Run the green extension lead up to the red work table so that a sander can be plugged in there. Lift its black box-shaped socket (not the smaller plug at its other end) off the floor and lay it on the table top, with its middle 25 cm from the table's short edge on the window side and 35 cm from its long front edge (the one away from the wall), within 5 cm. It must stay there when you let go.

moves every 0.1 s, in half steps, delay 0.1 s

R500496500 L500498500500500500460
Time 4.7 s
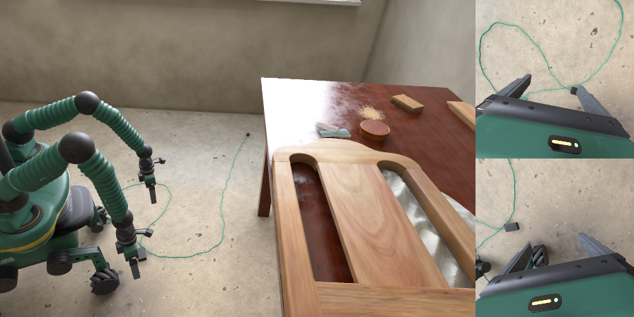C538 R409783435500600500541500409110e390639434 L404786537500600500541500409110e358655529

L498504490500506498460
L495516472502516498460
L492528455501530496468
L492534442501542494500
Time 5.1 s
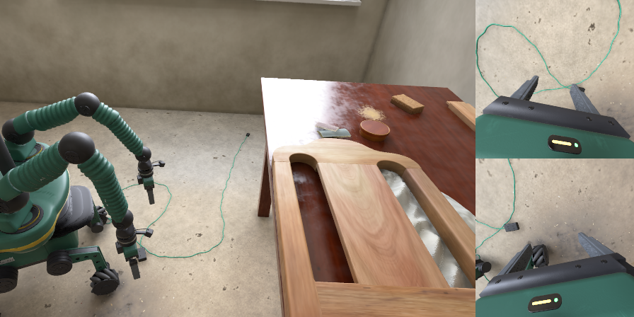C538 R409783435500600500541500409110e390639434 L403789533501600501533500406070e358656528

L490538441501546492500
L492536442502548489500
L493534446501550492500
L494532450499550492500
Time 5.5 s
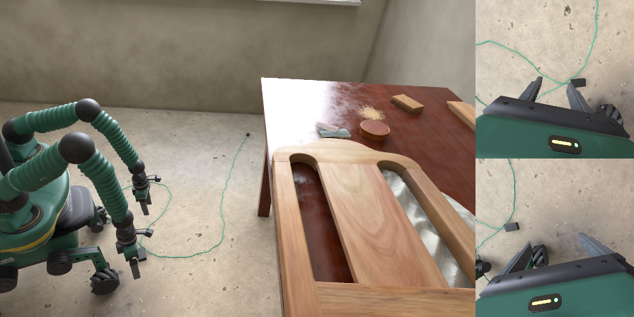C538 R409783435500600500541500409110e390639434 L401798521507600500499500400060e360659522

L494532452498548490500
L492532453498548490500
L494532452497548492500
L494534452497548492500
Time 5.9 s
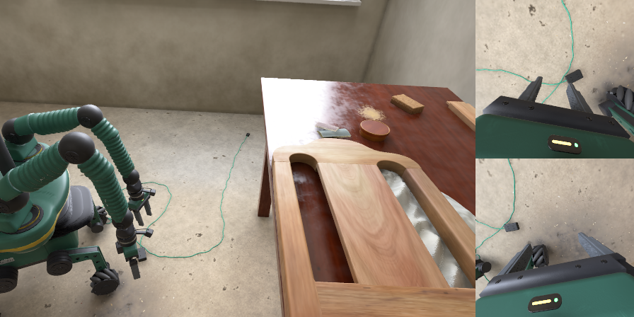C538 R409783435500600500541500409110e390639434 L400805510512599496463500407060e362665520

L494536454497548492500
L492536453495548493500
L492540455493548493500
L492542453493548493500
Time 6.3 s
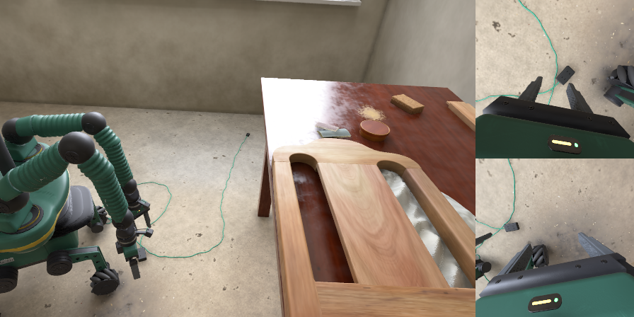C538 R409783435500600500541500409110e390639434 L398814500514598488432500427060e363672520

L492548453493548495500
L492556451493548495500
R498498500 L491560461493540495500
L493558471495528497500
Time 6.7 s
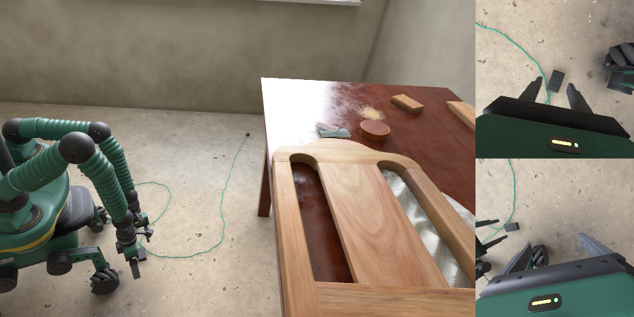C538 R409783435500600500541500409110e390639434 L397826490511597478410500456060e364686524

L497548484498514498500
L499536494
L500518500
L500504500500500498500
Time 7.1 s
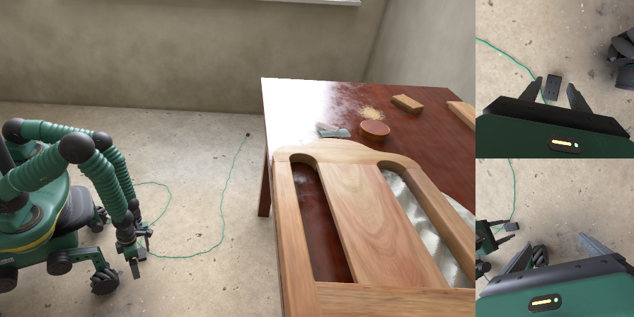C538 R409783435500600500541500409110e390639434 L396836487509597476407500465060e363699526

hold
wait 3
L500496500
L500494500
hold
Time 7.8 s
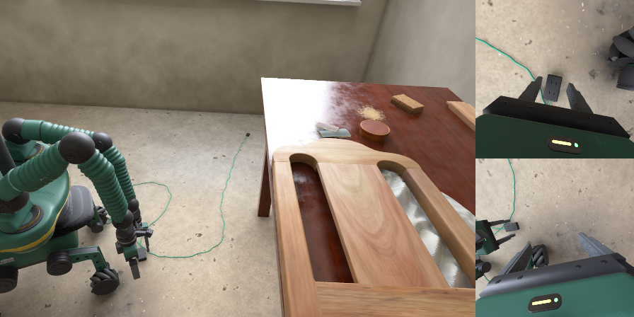C538 R409783435500600500541500409110e390639434 L396836487509597476406500465060e363700526

hold
hold
L500500500
L500504502
L500506502
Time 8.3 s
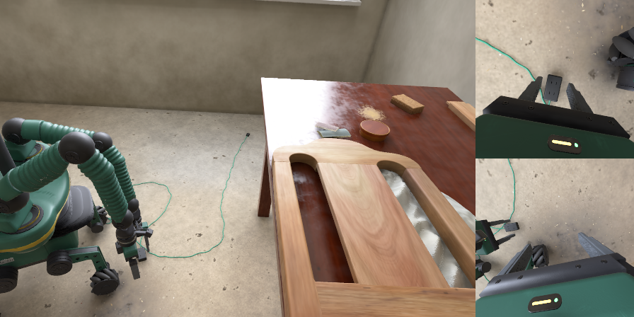C538 R409783435500600500541500409110e390639434 L396836487509597476406500465060e363700526

L501506504
L501506504500502500500
L500506502
L500506502
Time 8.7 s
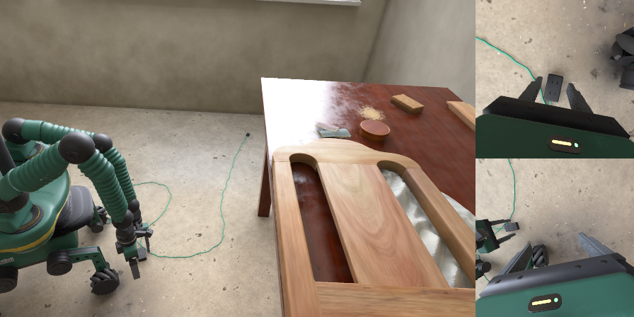C538 R409783435500600500541500409110e390639434 L396838488509597476406500465060e362702526

L500506502
L500508502
L500508500
L500506500
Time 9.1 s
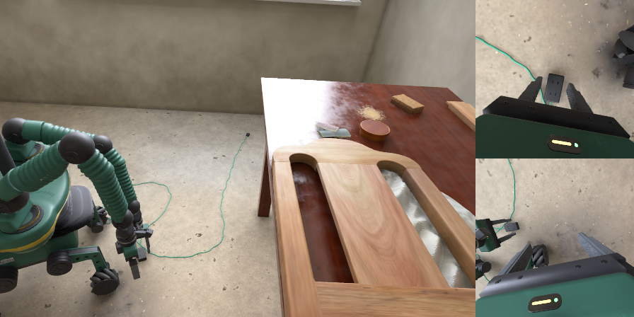C538 R409783435500600500541500409110e390639434 L396840488509597476406500465060e361705527

L500506500
L500506500
L500506500
L500506500
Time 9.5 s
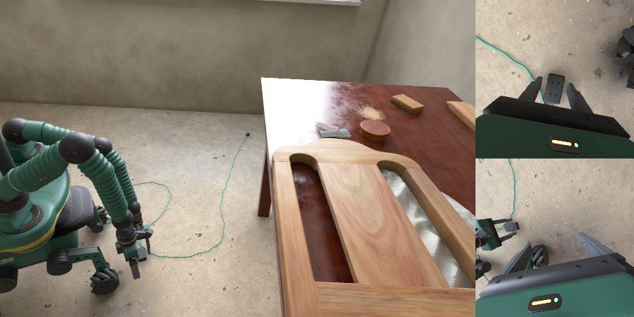C538 R409783435500600500541500409110e390639434 L396842488509597476406500465060e361707527

L500506500
L500504500
L500504500
L498504500
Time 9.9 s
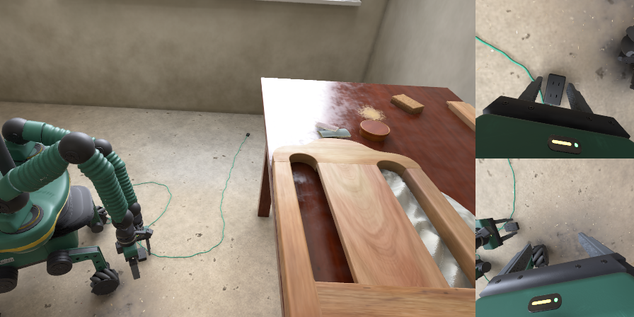C538 R409783435500600500541500409110e390639434 L396844488509597476406500465060e360709527

L500504500
L500504500
L500496500
L500496500
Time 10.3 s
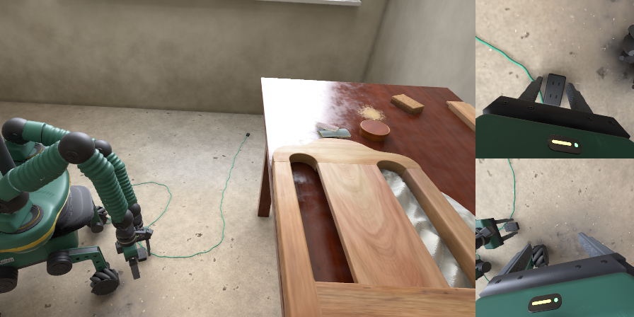C538 R409783435500600500541500409110e390639434 L396845488509597476406500465059e360711526

hold
hold
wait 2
L500494500500500500460
L500492500500500500460
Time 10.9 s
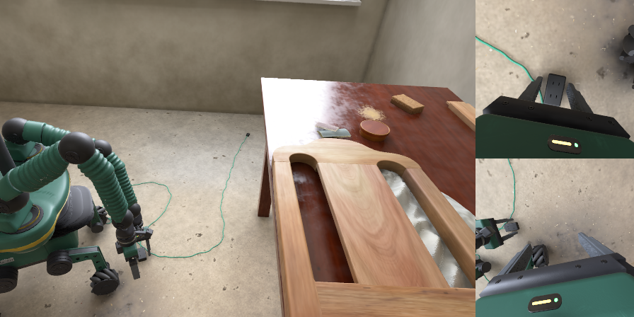C538 R409783435500600500541500409110e390639434 L396845488509597476406500465060e360710527

L500492500498500500460
L500496500498500500460
L500498500500500500490
L500494500500500500490
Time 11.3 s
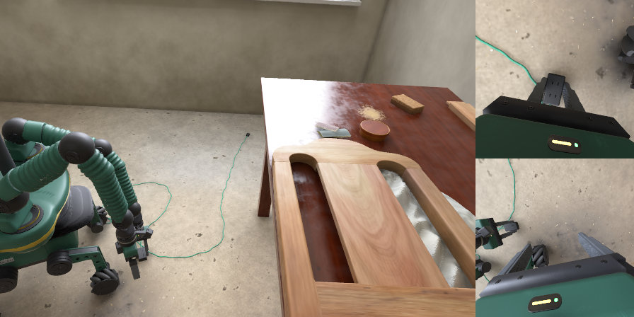C538 R409783435500600500541500409110e390639434 L396845488509597475406500465039e360710527

L500480500500500500490
L500464502
L499444506
L498426514
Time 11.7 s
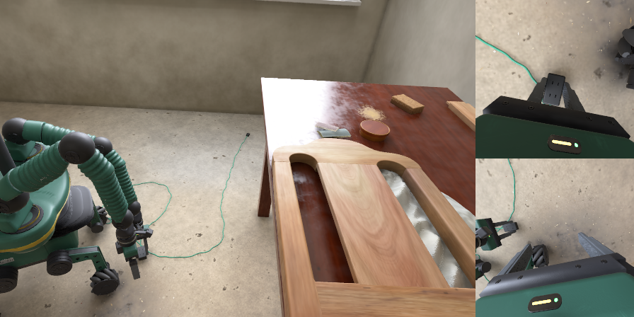C538 R409783435500600500541500409110e390639434 L396841488509597475406500465039e361706527

L497406529500492500500
L496394545500482500500
L494392558500474502500
L491396566500470502500
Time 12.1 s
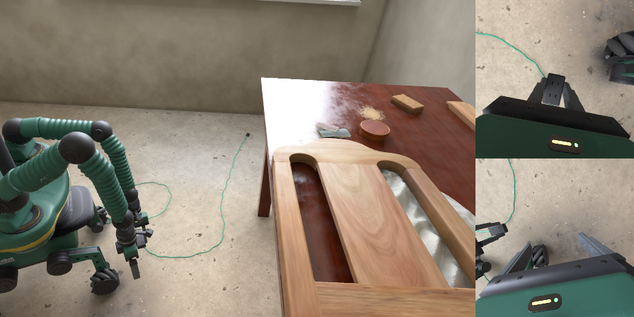C538 R409783435500600500541500409110e390639434 L396822494512596476409501459039e364685530

L490402575498468502500
L491406581498464502500
L490408585500462502500
L488410587500462502500
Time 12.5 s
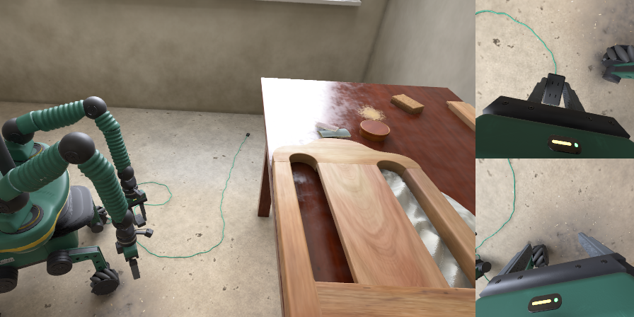C538 R409783435500600500541500409110e390639434 L395801510516596479421500438039e358663539

L489412589500460502500
L487414589500456500500
L483414588500456500500
L481412589498456502500
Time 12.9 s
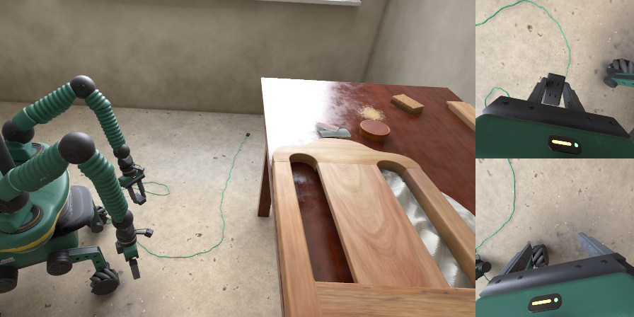C538 R409783435500600500541500409110e390639434 L392783529522597485443500418039e347645548

L477412589498454502500
L474412588500452500500
L470412586500452500500
L468412585500452502500
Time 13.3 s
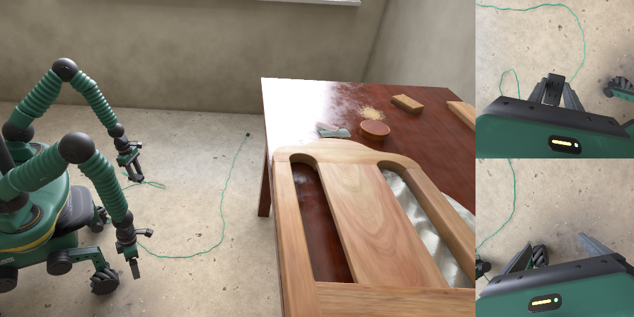C538 R409783435500600500541500409110e390639434 L388764548525597493474500403039e331630552

L463414583500452502500
L461414582500450502500
L457412580500450500500
L455412579500452500500
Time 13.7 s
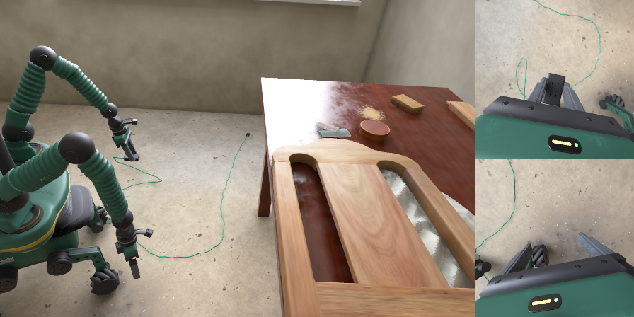C538 R409783435500600500541500409110e390639434 L380746565525597502510500401039e316619549

L448412576500452500500
L445410572500452502500
L440410567500454502500
L435410562500454502500
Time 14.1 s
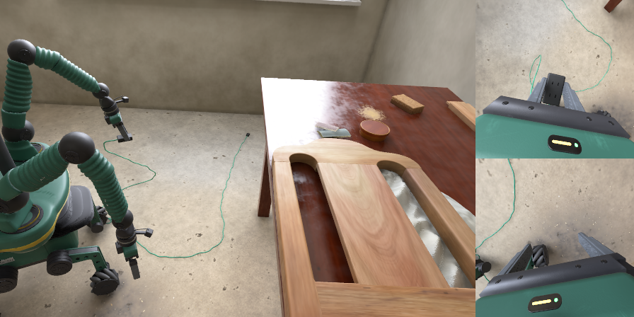C538 R409783435500600500541500409110e390639434 L370727582524597511545500410039e303612540

L431410558500456502500
L428410553500456502500
L425410547500458500500
L422410544498458502500
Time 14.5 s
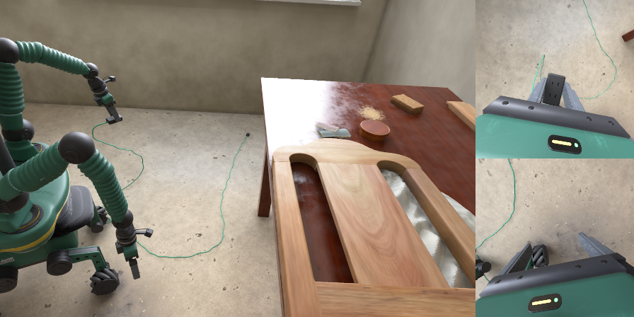C538 R409783435500600500541500409110e390639434 L356709594518597518571500430039e295608530

L420410540498460502500
L417412538500462502500
L412412533500464502500
L414414529500468502500
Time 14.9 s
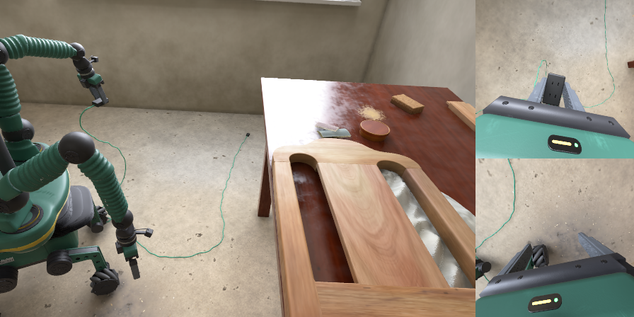C538 R409783435500600500541500409110e390639434 L339690603512597523589499454039e289607523

L423424523500474502500
L434436519498478502500
L450450515498484502500
L464464512500488500500
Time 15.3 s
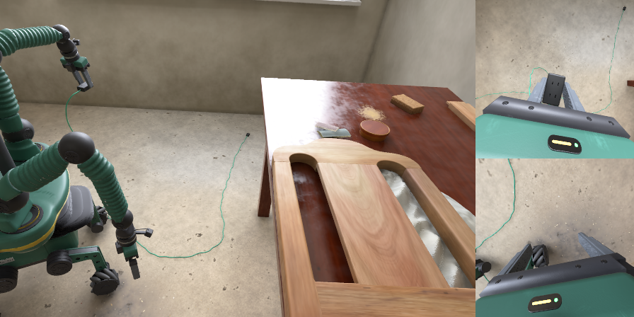C538 R409783435500600500541500409110e390639434 L323674608507597524596500473039e287607520

L481480505
hold
L498496500
hold
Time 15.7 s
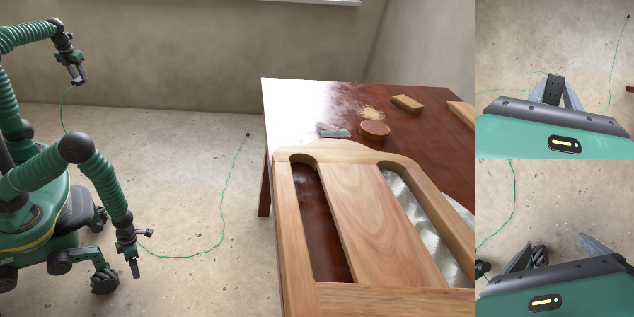C538 R409783435500600500541500409110e390639434 L318669610506597525598500478039e286607520

hold
R500492500 L500494498
R500484500e500488500 L500484498e502486502
R500474500e502476500 L498472500e502474502
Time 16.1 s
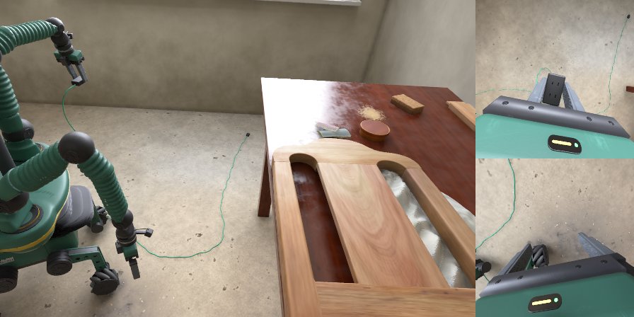C538 R409782435500600500541500409110e389638434 L318669610506597525598500478039e287607520

R500464500e502468500 L498464500e502464502
R500456500e498460500 L500456498e502460502
R500448500e496452501 L498448498e500458502
R498446498e494450501 L498446498e500458502
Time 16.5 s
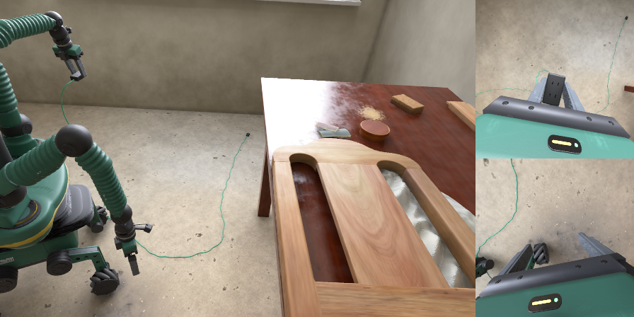C538 R409775435500600500541500409110e389631434 L318662610506597525597500478039e287600520

R498452498e498456500 L498452500e500458502
R498458500e502460500 L500456500e500458502
R500458500e502460500 L500456500e500458502
R500454500e500458500 L498454498e500458502
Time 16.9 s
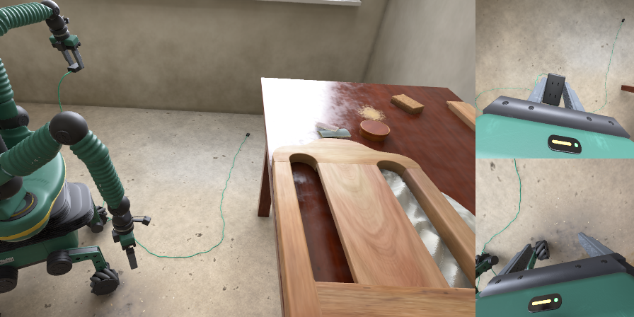C538 R409765435500600500541500409110e389621434 L318652610506597525597500478039e287591520

R500454500e498458500 L498454498e500458502
R498458500e500460502 L498456498e500460502
R498460498e502462502 L500458498e502460502
R500458498e500460500 L500456498e502458502
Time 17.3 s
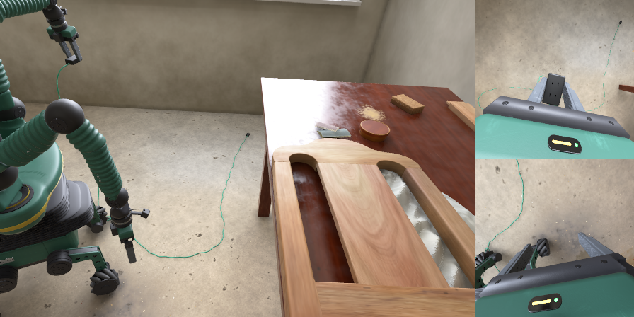C538 R409756435500600500541500409110e389612434 L318643610506597525597500478039e287582520

R500458500e502460500 L498458500e500458502
R500456500e502460500 L498458500e500458502
R500456500e500458500 L498456498e500458502
R500456500e500460500 L498454498e500458502
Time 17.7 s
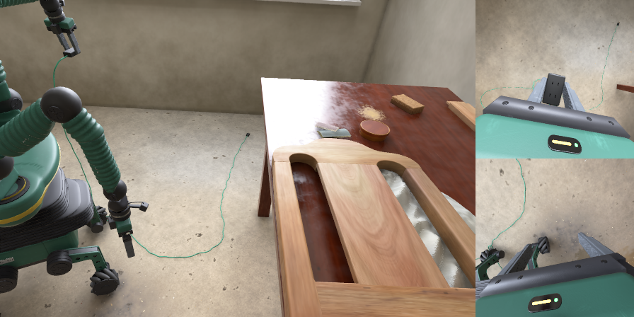C538 R409747435500600500541500409110e389603434 L318634610506597525597500478039e287573520

R498454500e500458500 L498454498e500458502
R498454498e500458500 L500454500e500458502
R500456498e500460502 L500456498e500458502
R500458500e502462502 L498458498e500458502
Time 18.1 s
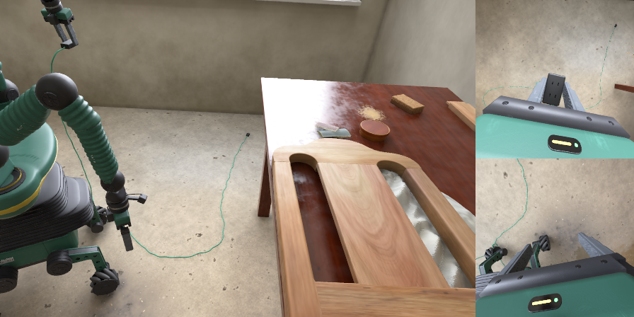C538 R409738435500600500541500409110e389594434 L318625610506597525597500478039e287564520

R500458500e502460500 L498456498e500458502
R498460500e502462500 L498458498e502458502
R498468500e506468501 L498466498e502458502
R500478498e506478501 L498478500e500470502
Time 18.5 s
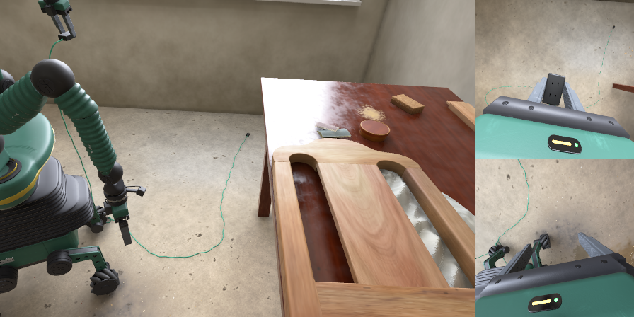C538 R409729435500600500541500409110e389586434 L318616610506597525597500478039e287555520

R502488498 L500488498e500486502
R500494500
hold
hold
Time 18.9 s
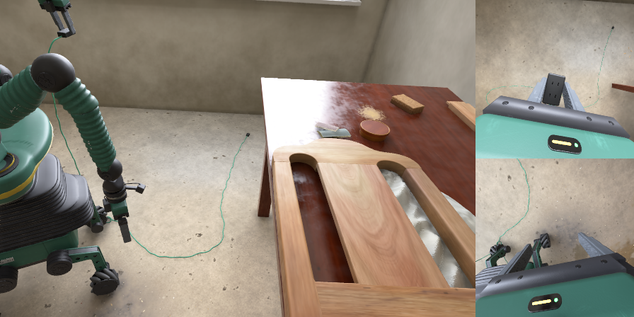C538 R409727435500600500541500409110e390583434 L318613610506597525597500478039e287551519

L498496500
hold
hold
B502501498
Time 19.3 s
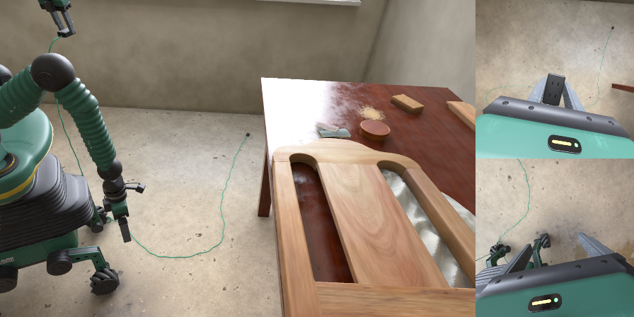C538 R409727435500600500541500409110e390583434 L318613610506597525597500478039e287551520

B508502492
B515504485
L502498502498500502500 B521506478
B527507472
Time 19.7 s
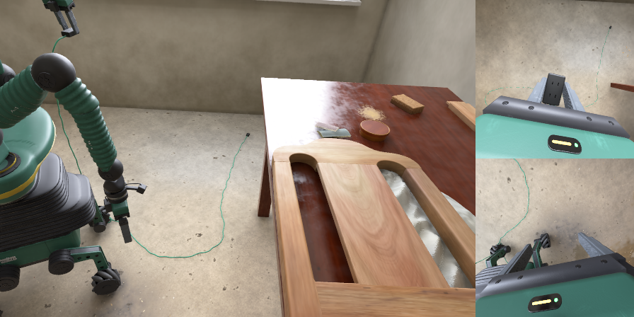C538 R411727434500600500539500408110e392583434 L324613611507597525597500475039e291551522

L498498500 B534509465
B540510459
B546511453
B551512448
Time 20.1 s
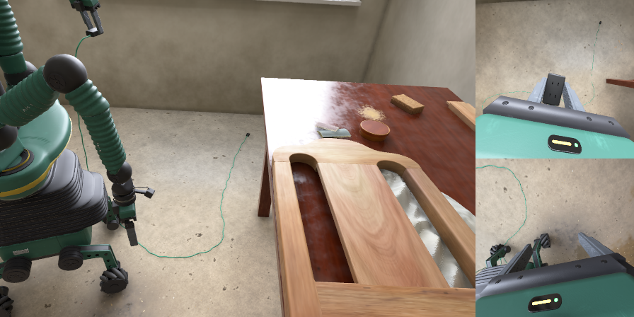C538 R419727431500600500529500404110e400583433 L351613617509597524594500465039e309551532

B555513444
B559514440
B563514437
B565515434
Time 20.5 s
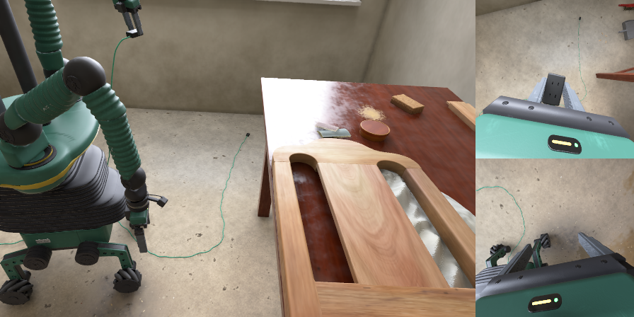C538 R431727425500600500512500401110e412583430 L396613619512597522586500450039e340551543

B567515432
R498498498 B568515430
B568515430
B568515430
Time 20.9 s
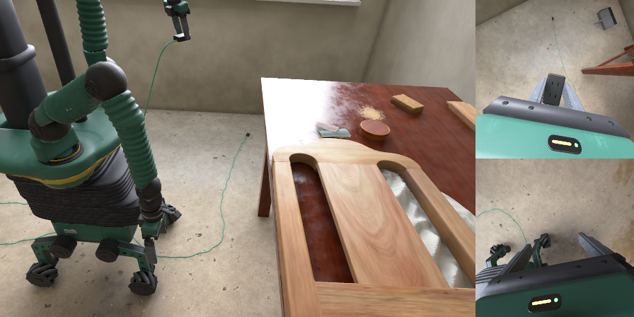C538 R444727414500600500491500400110e427583423 L451614612517597518574500433039e380551548

B568515431
B566515433
B563515436
B560514439
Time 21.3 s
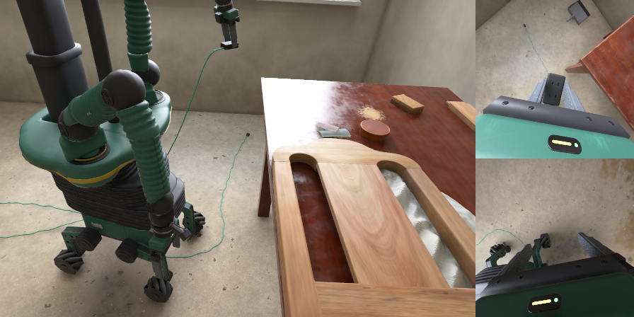C538 R454727401500600500470500405110e439583412 L504614592520597515558500418039e420551545

L496494499500500498500 B557513442
B552512446
B547511452
B542510457
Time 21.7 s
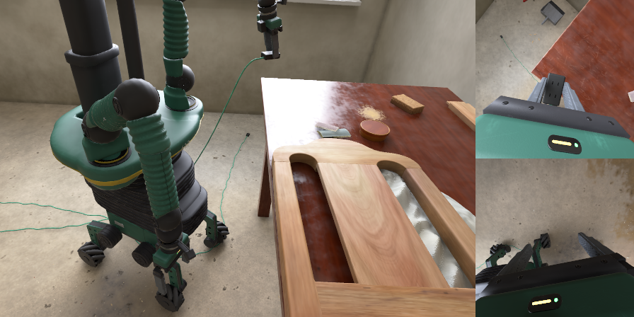C538 R461727388500600500453500412110e448583402 L544614567523597511542500409039e453551536

B536509463
B530508469
B524507475
B517505482
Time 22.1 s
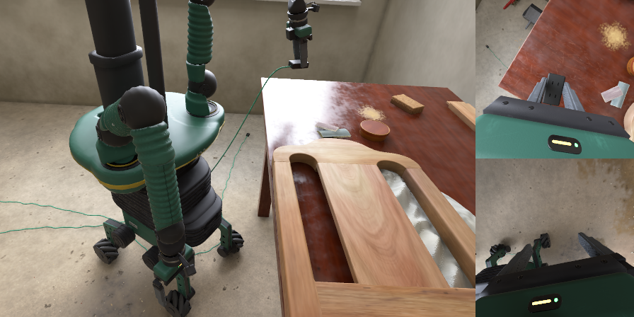C538 R464727379500600500443500418110e453583394 L567613547524597508531500405039e474551527

B510503490
hold
hold
hold
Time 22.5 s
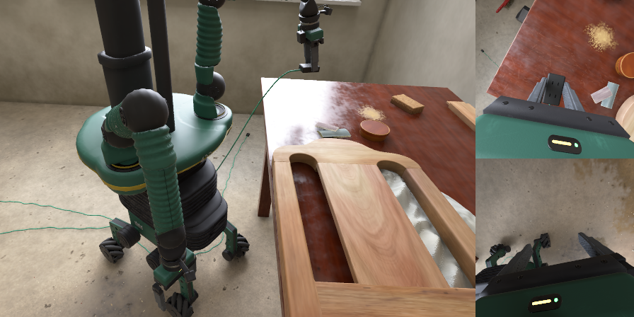C538 R465727376500600500440500420110e454583392 L574613540524597507527500404039e480551524

hold
hold
hold
hold
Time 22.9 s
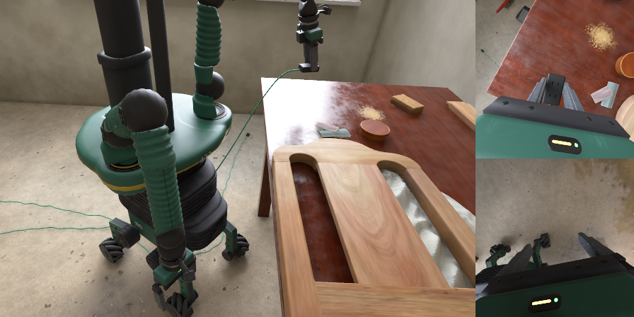C538 R464727376500600500440500420110e454583392 L574613540525597507528500404039e480551524

hold
hold
L502496502
L525494502499500496500
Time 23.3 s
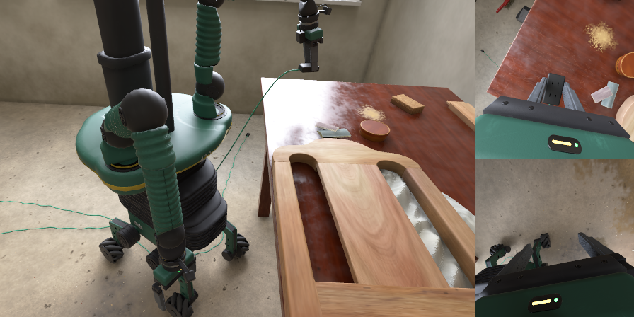C538 R464727376500600500440500420110e454583392 L574613540525597507528500404039e480551524

L553490501501500492500
L587484501503500483500
L612480503504500473500
L624478503503500467500
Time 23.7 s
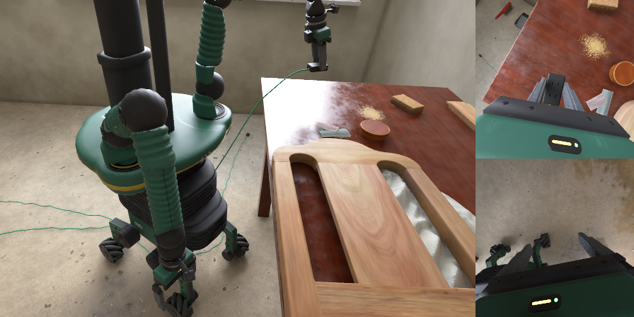C538 R464727376500600500440500420110e454583392 L585612540530595508528499404039e487551525

L626478503502500465500
L628476503504500463500
L628474503503500459500
L628472501503500457500
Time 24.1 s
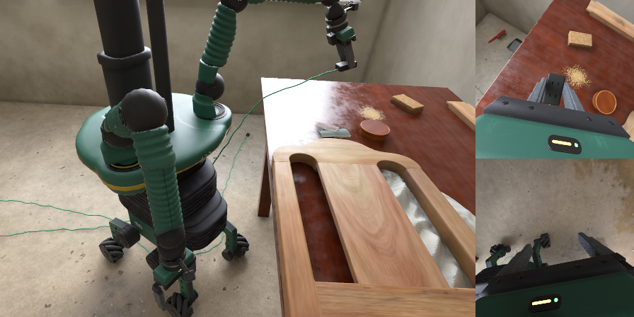C538 R464727376500600500440500420110e454583392 L612608540551586509527495404039e499554527

L626472503505500457500
L626472503505500459500
L626472501503500459500
L624470501503500461500
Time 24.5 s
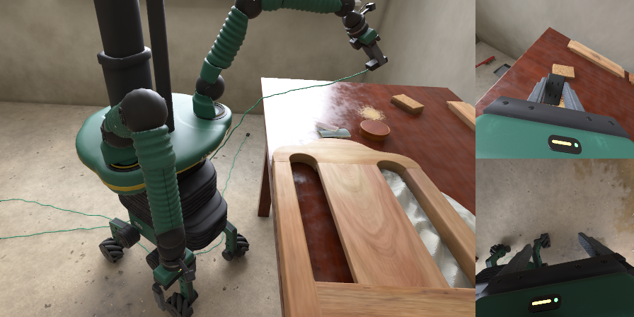C538 R464727376500600500440500420110e454583392 L640604540573568511525490404039e512558527

L624470503504500463500
L624470501504500465500
L616478501503500469500
L576508495501500484500
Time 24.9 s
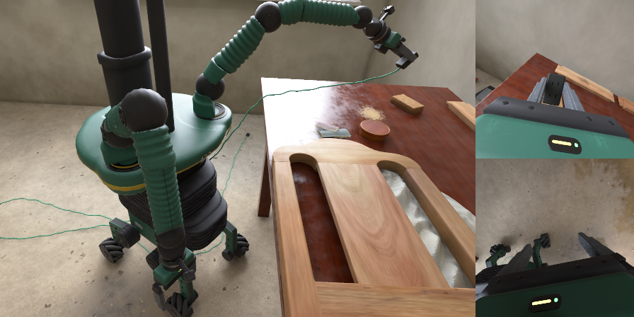C538 R464727376500600500440500420110e454583392 L666599540587548512522486403039e529569527

L529542489500500502500
L471566485498500523500
L428580484497500539500
L410584483496502547500
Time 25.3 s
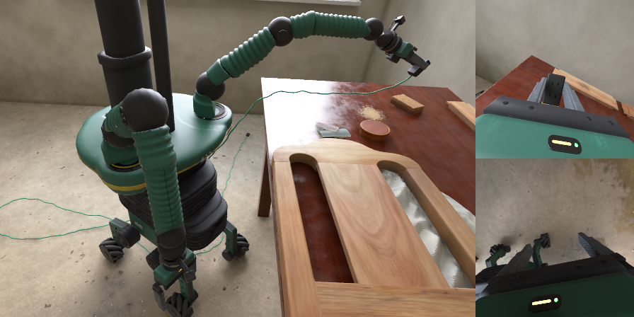C538 R465727376500600500440500420110e454583392 L674608538586550512522486403039e537577526

L412582483495502552500
L418576485494500550500
L423570487496500547500
L427562486497500543500
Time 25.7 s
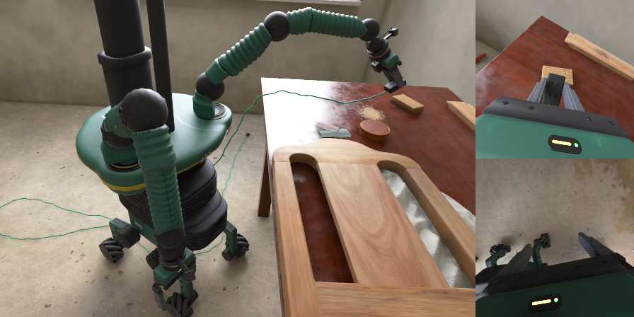C538 R464727376500600500440500420110e454583392 L657625535564576510525491404039e534574526

L429554488497500539500
L433544487496500533500
L437534488496500527500
L441522490498500523500
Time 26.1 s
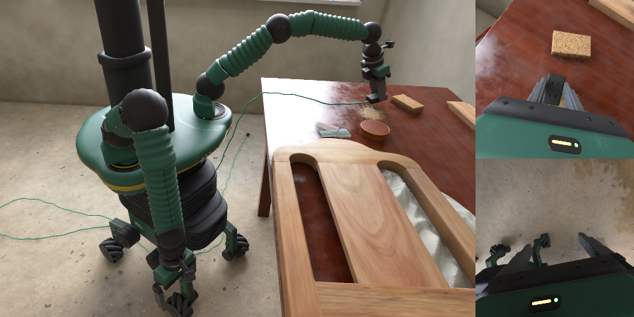C538 R464727376500600500440500420110e454583392 L642638532541591508527496404039e536575526

L446512491499500518500
L452508492498500514500
L458506493498500513500e491492506
L464504494499500508500
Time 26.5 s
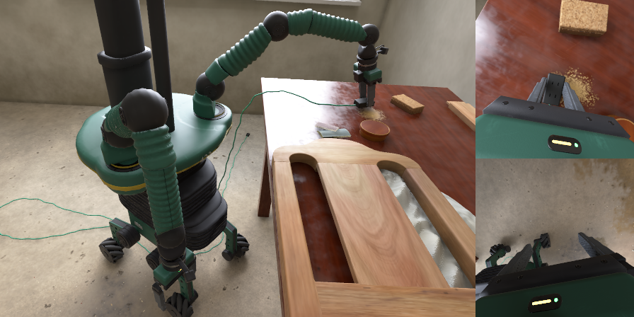C538 R464727376500600500440500420110e454583392 L631642530529596507527499404039e533573525

L469504495
L475502494
L481502495
L486502498
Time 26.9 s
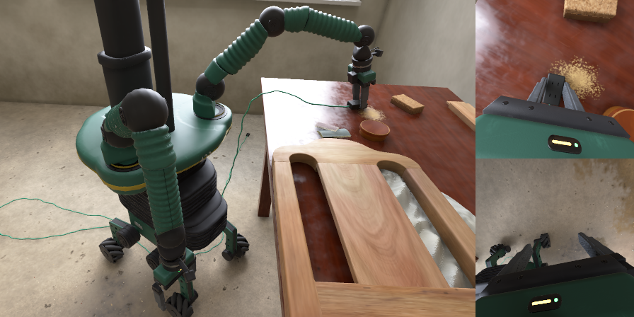C538 R464727376500600500440500420110e454583392 L625644529525596507527500404039e530570526

L490500500
L494498499
L496498499498500502500
hold
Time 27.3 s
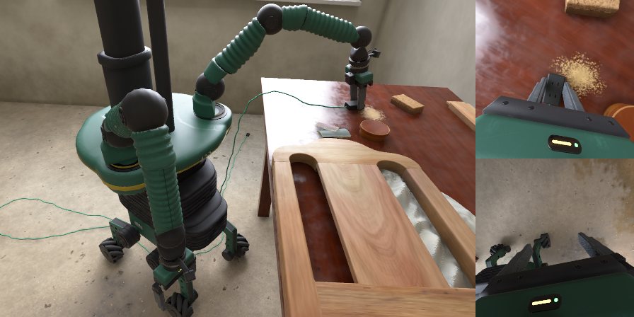C538 R464727376500600500440500420110e454583392 L623645529525596507527500404039e528568526

hold
hold
L498498500500500500539
hold
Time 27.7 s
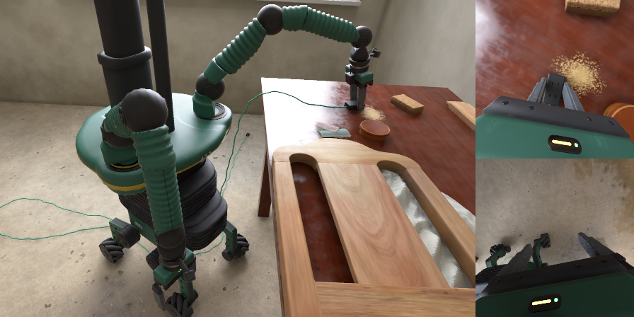C538 R464727376500600500440500420110e454583392 L623645529524597507527500404039e529569526

hold
hold
hold
hold
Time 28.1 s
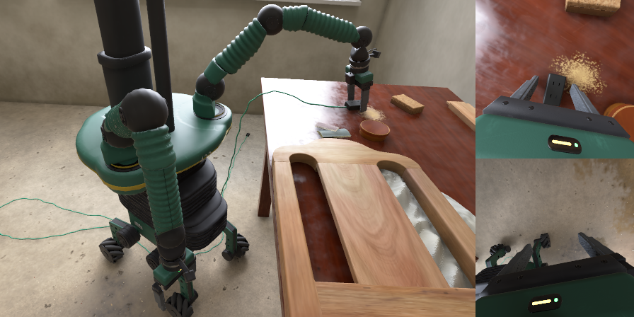C538 R464727376500600500440500420110e454583392 L623645529524597507527500404078e529569526

hold
hold
hold
hold
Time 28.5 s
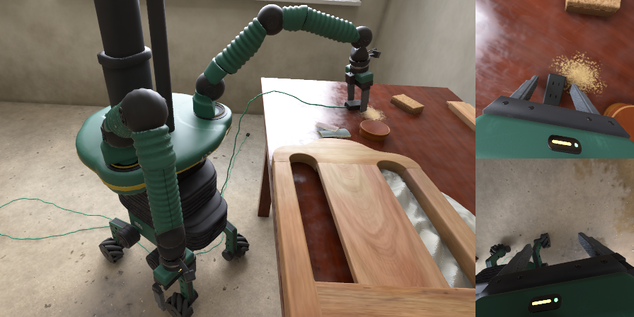C538 R464727376500600500440500420110e454583392 L623645529524597507527500404078e529569526

L496482501
L494464501
L490444500
L486430498
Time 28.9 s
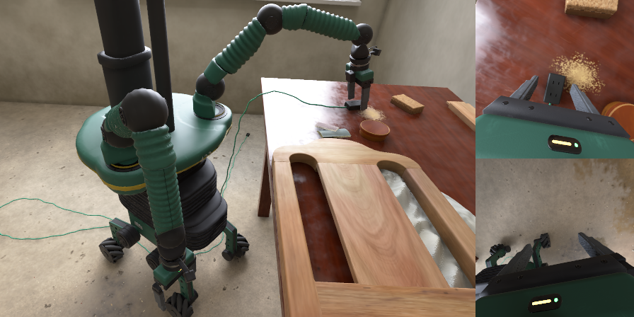C538 R464727376500600500440500420110e454583392 L623642529524597507527500404078e528568526

L475422498
L465418500
L455418499
L447424499
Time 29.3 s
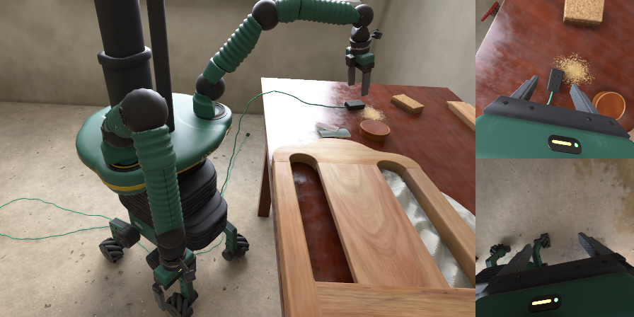C538 R464727376500600500440500420110e454583392 L618626529525597507527500404078e523564525

L449438499
L457454499
L469466499
L478476500
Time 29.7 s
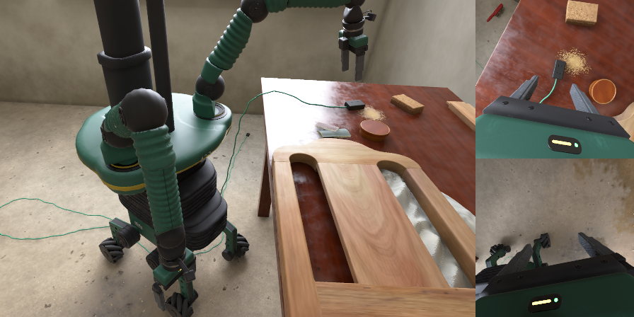C538 R464727376500600500440500420110e454583392 L608613528525597507527500404078e514559525

L486486500
L494494501500500500500
hold
hold
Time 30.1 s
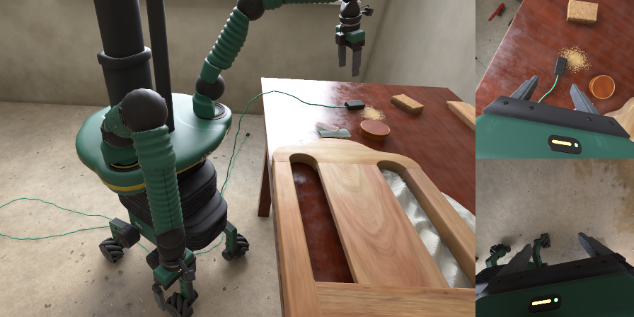C538 R464727376500600500440500420110e454583392 L605610528525597507527500404078e511558525

hold
hold
hold
hold
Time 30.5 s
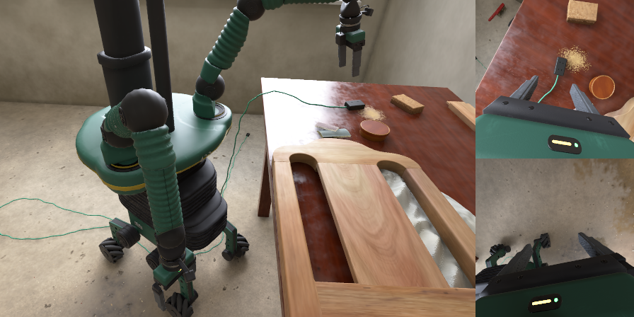C538 R464727376500600500440500420110e454583392 L605610528525597507527500404078e512558525

hold
hold
hold
hold
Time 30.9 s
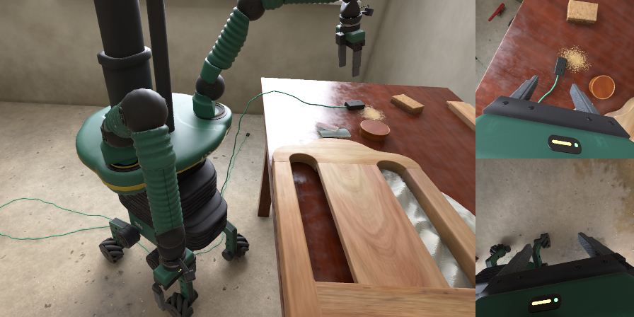C538 R464727376500600500440500420110e454583392 L605610528525597507527500404078e512558525

done
